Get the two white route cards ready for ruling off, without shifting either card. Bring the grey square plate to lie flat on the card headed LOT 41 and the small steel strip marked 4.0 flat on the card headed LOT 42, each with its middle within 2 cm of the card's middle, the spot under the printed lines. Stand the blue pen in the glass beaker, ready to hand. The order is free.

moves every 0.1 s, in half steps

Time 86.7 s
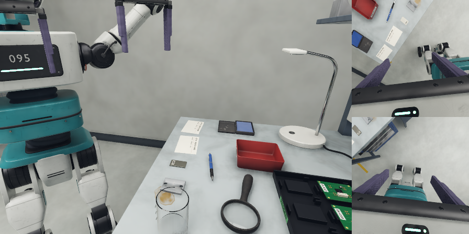C523 R411521368500600500415500448128e344467336 L479511416500600500415500447128e476468487

L500500500500500500488
L502512502498498498500
L507530505495496495477
L517554513490492492500
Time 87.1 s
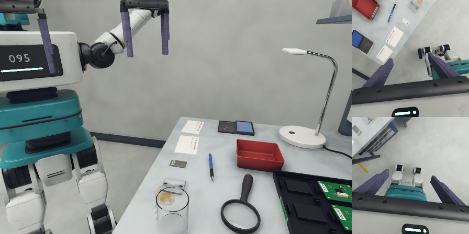C523 R411521368500600500415500448128e344467336 L480516416503600497416501445105e477470489

L526578518486490488487
L527584517484490489500
L523576514484494493500e530602541
L518562509487498494488e512578532
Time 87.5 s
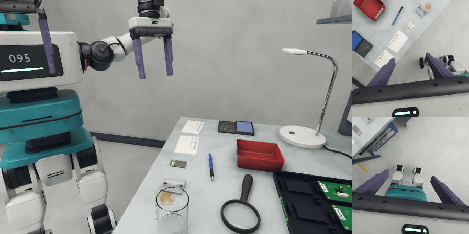C523 R411521368500600500415500448128e344467336 L486534420510598485420499441084e484491499

L513544504491500495500e495540527
L509530505495502497500e484514525
L509528506496502499500e480510526
L513536506492502499500
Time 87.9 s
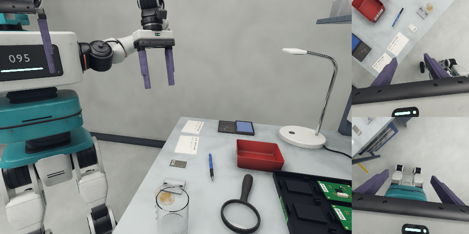C523 R411521368500600500415500448128e344467336 L488542421512597480419497442082e482498505

L519548503490506500500
L522558498488512500500
L527570489486518500500
L528576477488524502500
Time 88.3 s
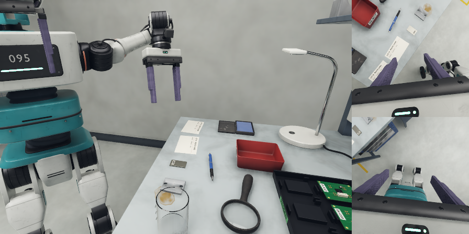C523 R411521368500600500415500448128e344467336 L493556419508595469413492452082e474500513

L527574457494530501500
L523568437500532498500
L519556423507532495500
L512544417513530494500
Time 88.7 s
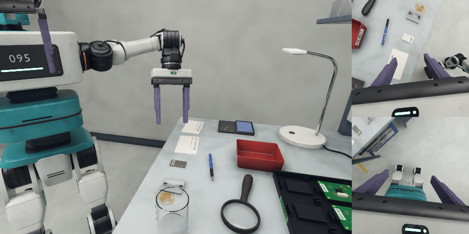C523 R411521368500600500415500448128e344467336 L498569405501595470403493475082e487507502

L507536413517528493500
L507530413517526493500
L504528410519526493500e547582351
L502528408519528495500
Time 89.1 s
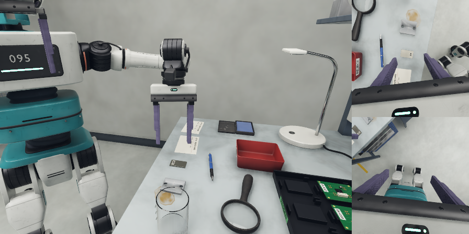C523 R411521368500600500415500448128e344467336 L499576385500599484400500496082e503529472

L502528406519528495500
L500530411518528497500
L501528414514528498500
L502524431512524498500
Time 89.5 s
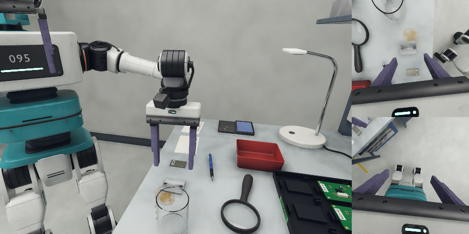C523 R411521368500600500415500448128e344467336 L500583365499600497402500517082e503536442

L500516453508516499500
L501508473504508499500
L502504489
hold
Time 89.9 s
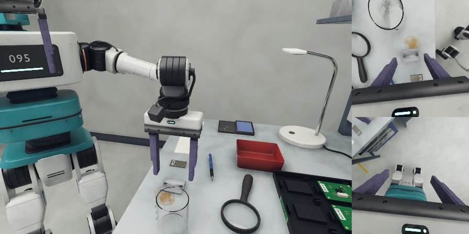C523 R411521368500600500415500448128e344467336 L500584360500600501403499523082e501536433

L500500500
hold
L500506500
L500518500
L498528500
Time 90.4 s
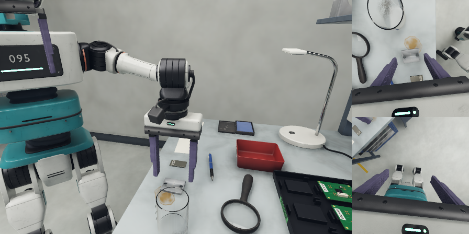C523 R411521368500600500415500448128e344467336 L500586360500600500403500523082e501537433

L498536500
L500534500
L500522500
L500512500
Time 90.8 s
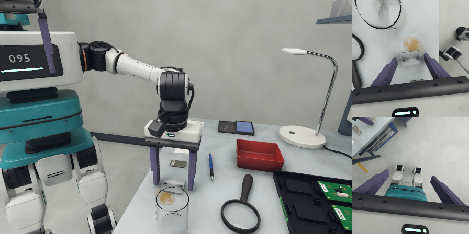C523 R411521368500600500415500448128e344467336 L500593360500600500403500523082e500540434

hold
hold
L500500500500500500468
hold
hold
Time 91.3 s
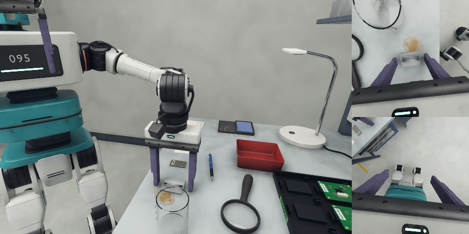C523 R411521368500600500415500448128e344467336 L500594360500600500403500523082e500540434

hold
hold
hold
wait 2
L500486502
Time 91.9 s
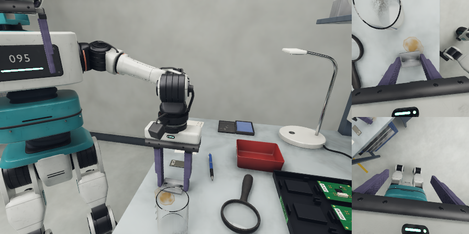C523 R411521368500600500415500448128e344467336 L500594360500600500403500523059e500540434

L501472508
L508464533
L513466563500498500500
L517478584
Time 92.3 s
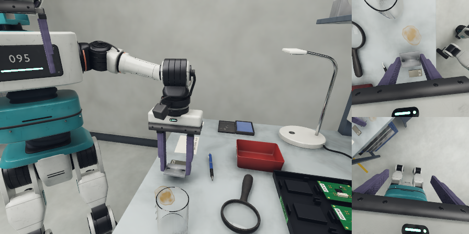C523 R411521368500600500415500448128e344467336 L502586370500600499402501522059e502538441

L520490592
L521498596502498502500
L521500596502496502500e501470597
L519500596
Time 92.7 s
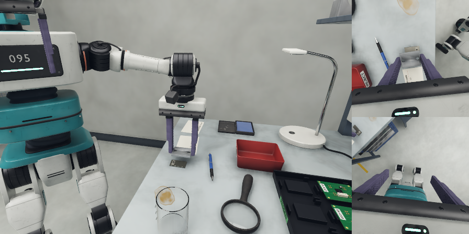C523 R411521368500600500415500448128e344467336 L506585391500600500402500520059e504533463

L519500594500498500500
L519502586500498500500
L518506576
L514512565502498502500
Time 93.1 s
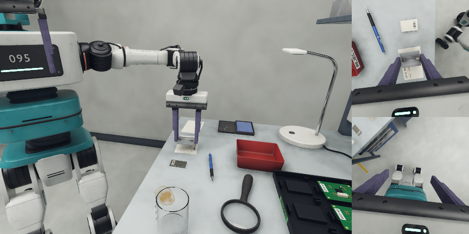C523 R411521368500600500415500448128e344467336 L510586410500600500402500519059e500524483

L511518553
L508526535500498500500
L503528518
L501522506
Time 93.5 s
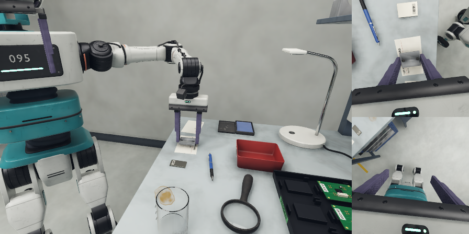C523 R411521368500600500415500448128e344467336 L512592417500600500402500518059e496519490

L500516500500500500515
L500508500
hold
hold
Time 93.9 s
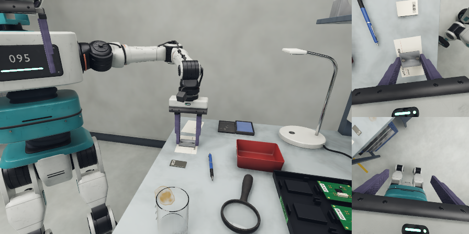C523 R411521368500600500415500448128e344467336 L512593417500600500402500518059e496519490

hold
hold
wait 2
L500484498
L498468490
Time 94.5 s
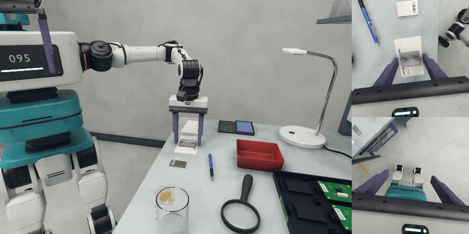C523 R411521368500600500415500448128e344467336 L512592416500600500402500518074e496519490

L489462463500502500500
L480464434500504500500
L477478415502504500500
L476492409502504500497
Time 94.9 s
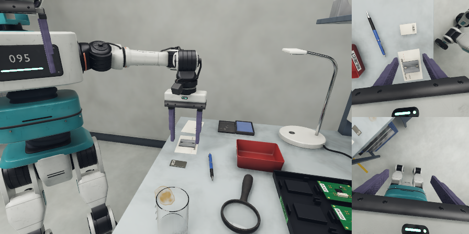C523 R411521368500600500415500448128e344467336 L508585404500600500402500520074e501527478

L477500415500504500497
L478502425500504500497e510524421
L484502446500504500497
L490500467
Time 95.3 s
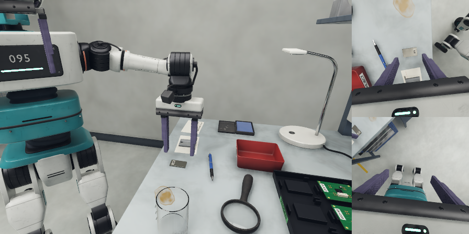C523 R411521368500600500415500448128e344467336 L504585387500600501403500523071e504534460

L495500485
hold
hold
hold
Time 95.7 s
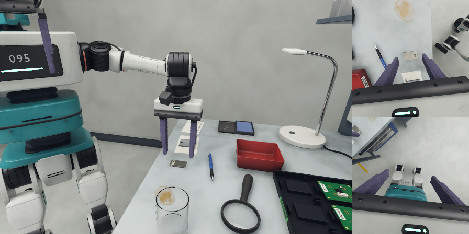C523 R411521368500600500415500448128e344467336 L503585385500600500403500523071e504534458

L500514502
L500526500
L500534500
L500536500
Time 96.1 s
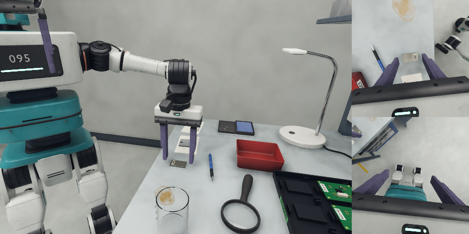C523 R411521368500600500415500448128e344467336 L503590385500600501403500523071e504535459

L500526500
L500516500
hold
L500502500
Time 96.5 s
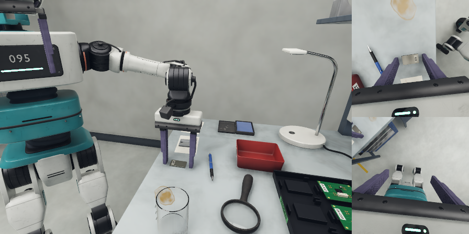C523 R411521368500600500415500448128e344467336 L503594385500600500403500523071e503537459

L500500500500500500469
hold
hold
hold
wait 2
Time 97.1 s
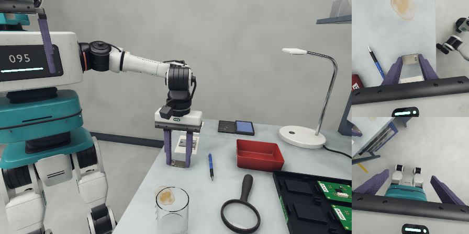C523 R411521368500600500415500448128e344467336 L503594385500600500403500523049e503537459

hold
hold
L500486502
L501470508
L508462535
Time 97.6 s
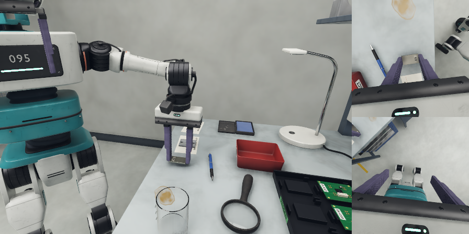C523 R411521368500600500415500448128e344467336 L503589387500600500403500523049e503536460

L516466566500502500500
L521478586500504500500
L523490593500504500500
L523498597
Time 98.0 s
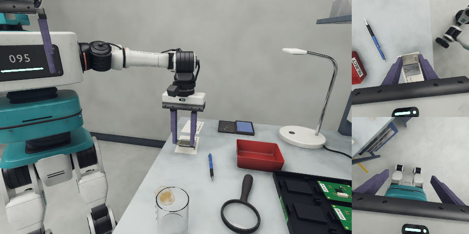C523 R411521368500600500415500448128e344467336 L508586406501600500403501525049e501527478

L523498597500502502500
L523498597
L523500597500502500500
L523500597500504500500
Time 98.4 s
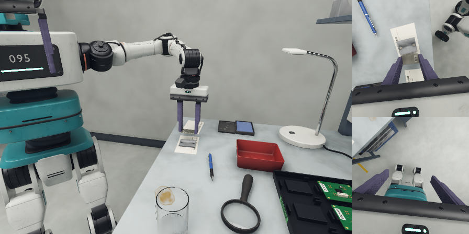C523 R411521368500600500415500448128e344467336 L513585428500600499404500527049e491511498

L523500595e447446554
L522502590502502500500e449456546
L519504582e454464537
L517510570502502500500e464476527
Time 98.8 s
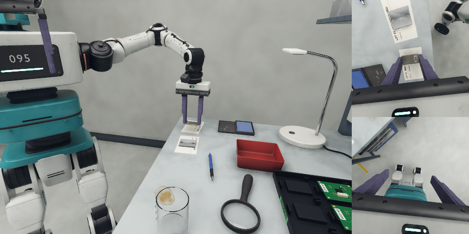C523 R411521368500600500415500448128e344467336 L518586448500600500404500529049e480501508

L514518554500502500500
L511526537
L505528519
L501524508
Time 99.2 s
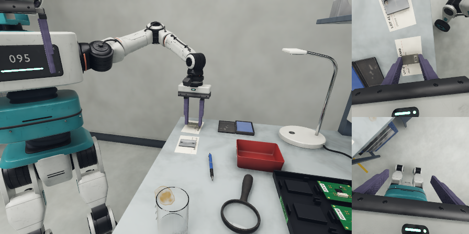C523 R411521368500600500415500448128e344467336 L519591454500600500405500530049e476499511

L500516502500500500515
L500508498
hold
hold
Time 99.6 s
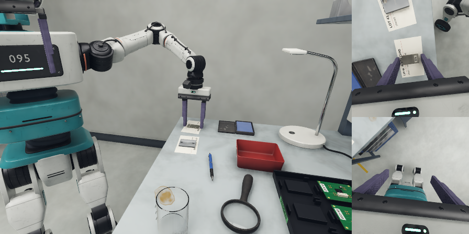C523 R411521368500600500415500448128e344467336 L519594455500600500405500530064e477499510

hold
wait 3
L500480498
L502460487496498501500
L507458450490496502500
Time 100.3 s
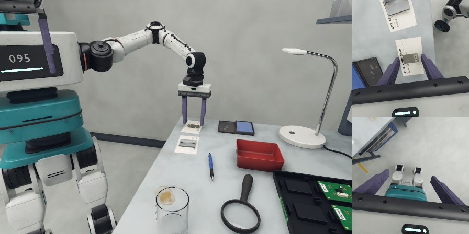C523 R411521368500600500415500448128e344467336 L520589453500600498404500529064e476498511

L513466412482492503494
L516480394480490504500
L514492388481492505487
L514498388479492506500
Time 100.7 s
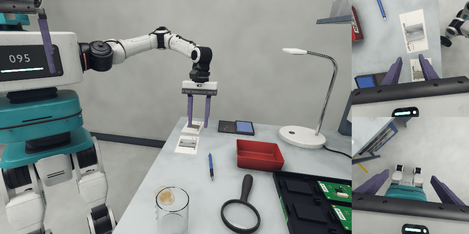C523 R411521368500600500415500448128e344467336 L523584431497599485403501523051e485506504

L516500387478490504494
L518498385478490502500
L516498387478490502493
L516498394478490504500
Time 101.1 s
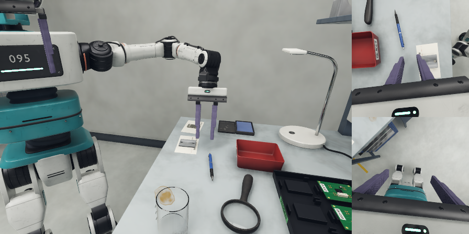C523 R411521368500600500415500448128e344467336 L526584406496595469401500515038e494516494

L515498404480492504500
L512498431486494500500
L506498456492496499500
L502500479
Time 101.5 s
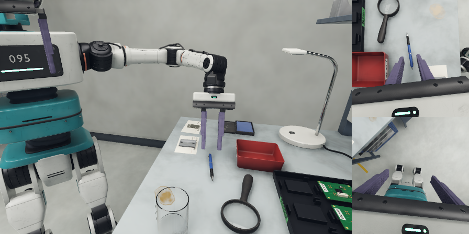C523 R411521368500600500415500448128e344467336 L529583390495591459401500511038e499523485

L501500496498500500500
hold
hold
L500514500
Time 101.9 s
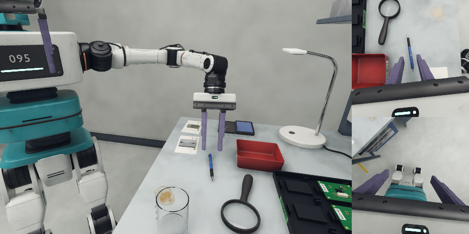C523 R411521368500600500415500448128e344467336 L529583389495591458401500511038e499523485

L500526500
L500534500
L500534500
L498528500
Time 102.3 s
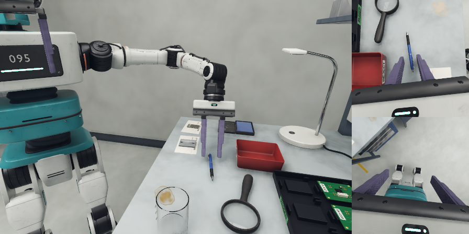C523 R411521368500600500415500448128e344467336 L529589389495591458401500511038e499524485

L500516500
L500508500
hold
hold
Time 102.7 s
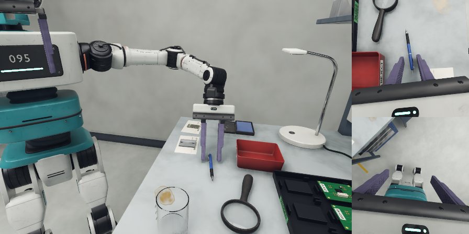C523 R411521368500600500415500448128e344467336 L529593389495591458401500511038e499524484

L500500500500498500462
hold
hold
hold
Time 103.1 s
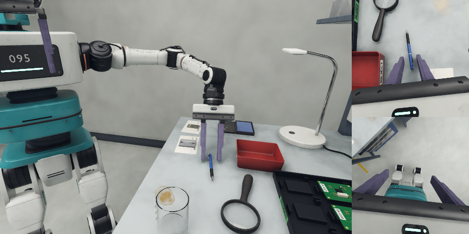C523 R411521368500600500415500448128e344467336 L529593389496591458400500510038e499524485

hold
hold
hold
hold
hold
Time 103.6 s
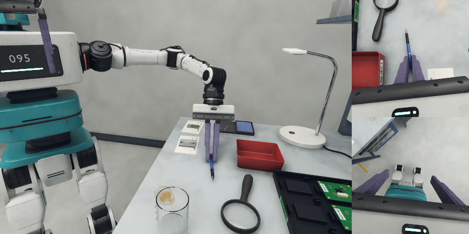C523 R411521368500600500415500448128e344467336 L529593389496591458400500510011e499524485

hold
L497484496
L497466494502502498500
L497450494509510494500
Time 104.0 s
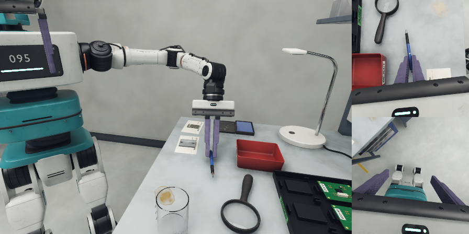C523 R411521368500600500415500448128e344467336 L529588388496591459401501512010e499524484

L497438494516516489500
L499432494520520486500e517502456
L499428494522522484500
L499426494523522484500
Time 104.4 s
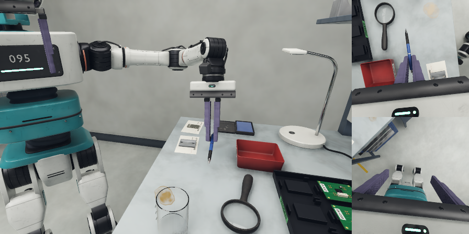C523 R411521368500600500415500448128e344467336 L528572387501596474404509528010e502525475

L497428494523522484500
L496428489522522484500
L495432483522522484500
L491440471523522484500e508470417
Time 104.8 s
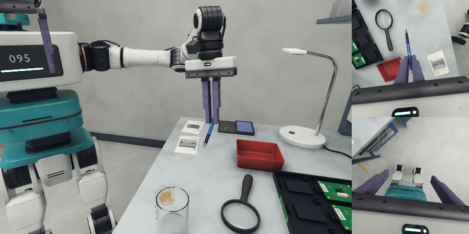C523 R411521368500600500415500448128e344467336 L527556384510599490412514546010e505523459

Re502500500 L484448458523520482500e501454416
L480460447521520482500e495450416
L477474441522522484500e488450421
L477488437522522484500e481452418
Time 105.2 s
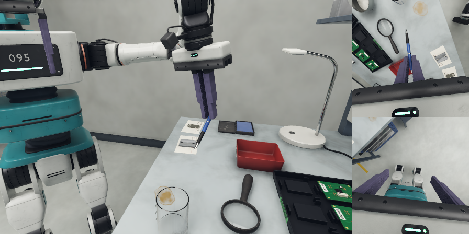C523 R411521368500600500415500448128e344467336 L523548372522597505423515562010e504512441

L476496433522522484500e474456423
L476500431520522484500e468454422
L478502433520522484500e461460420
L478500433520522484500e453462421
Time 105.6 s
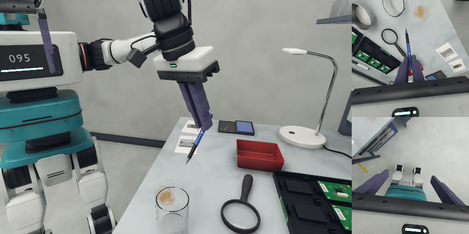C523 R411521368500600500415500448128e344467336 L517548357535592516436511576010e497502422

L476500431519524482500e445464420
L476500431519524482500e437472420
L478500433520522484500e433490419
L481498436520520484500
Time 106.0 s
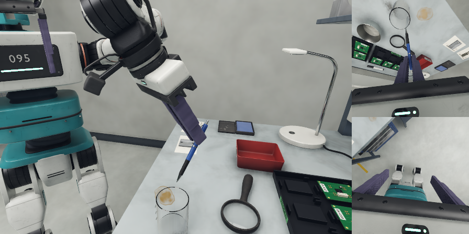C523 R411521368500600500415500448128e344467336 L512548342550584524451504587010e483497403

L482500444518518485500
L486500458512514490500
L491502473507510495500
L496500489
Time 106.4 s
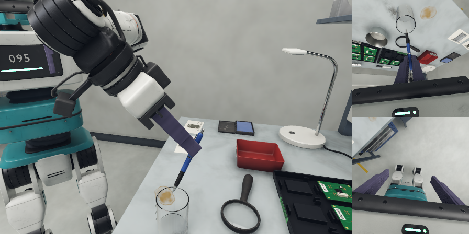C523 R411521368500600500415500448128e344467336 L509548334557578526460499591010e471499392

hold
hold
hold
L500512500
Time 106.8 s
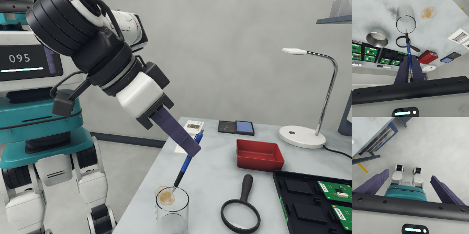C523 R411521368500600500415500448128e344467336 L509548334557578525460500591010e470499391

L498526498
L493546497
L487560494
L485560495
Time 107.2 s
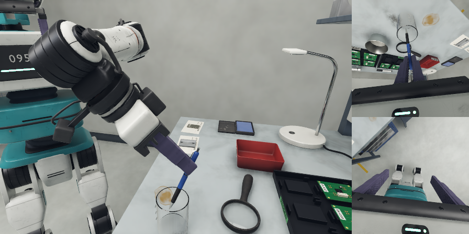C523 R411521368500600500415500448128e344467336 L508557333557578526459500591010e471504391

L485554495
L489544496
L491534495
L493524497e495506495
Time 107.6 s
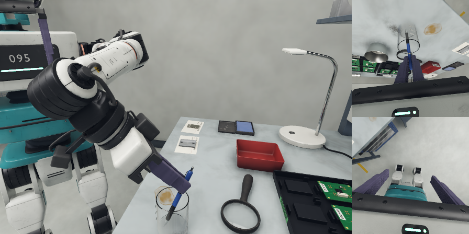C523 R411521368500600500415500448128e344467336 L505568332557578526459500591010e471509389

L496514499500500500520
L498504498
hold
hold
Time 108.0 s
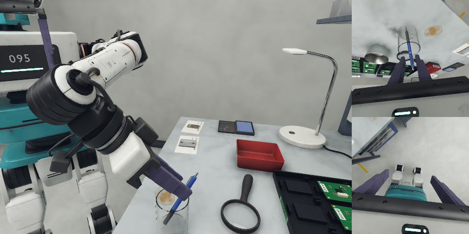C523 R411521368500600500415500448128e344467336 L505569331557578526459500591030e470509389

hold
hold
L491486495
L478466492500500500520
L462440495
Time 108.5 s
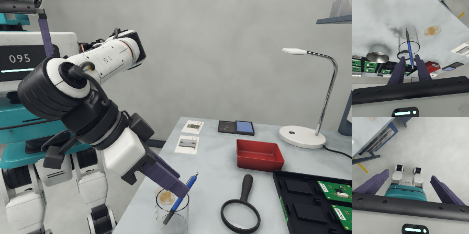C523 R411521368500600500415500448128e344467336 L503565331557578526459500591030e468508388

L451424499500500500540
L448422507e485448505
L454430516e486436511
L467448518e488444512
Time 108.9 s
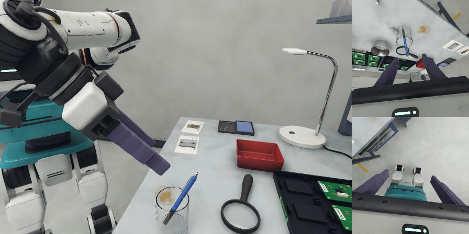C523 R411521368500600500415500448128e344467336 L492549332558578525460500592070e465496389

L480468512e489464508
L491486506e494484503
Le498496500
L500502500500500500500
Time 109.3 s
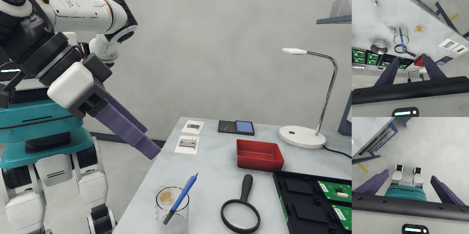C523 R411521368500600500415500448128e344467336 L489544334557578525460500591070e464491390

L500500500
hold
hold
hold
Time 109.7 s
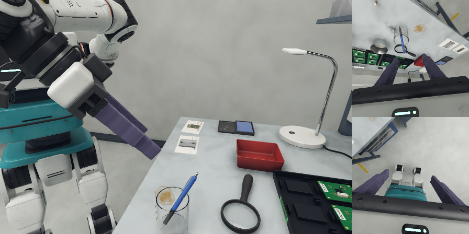C523 R411521368500600500415500448128e344467336 L489544334558578525460500592070e464491390

hold
hold
hold
hold
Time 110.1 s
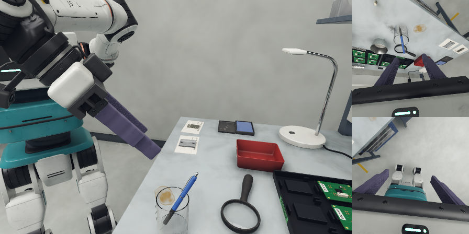C523 R411521368500600500415500448128e344467336 L489544334558578525460500592070e464491390

done
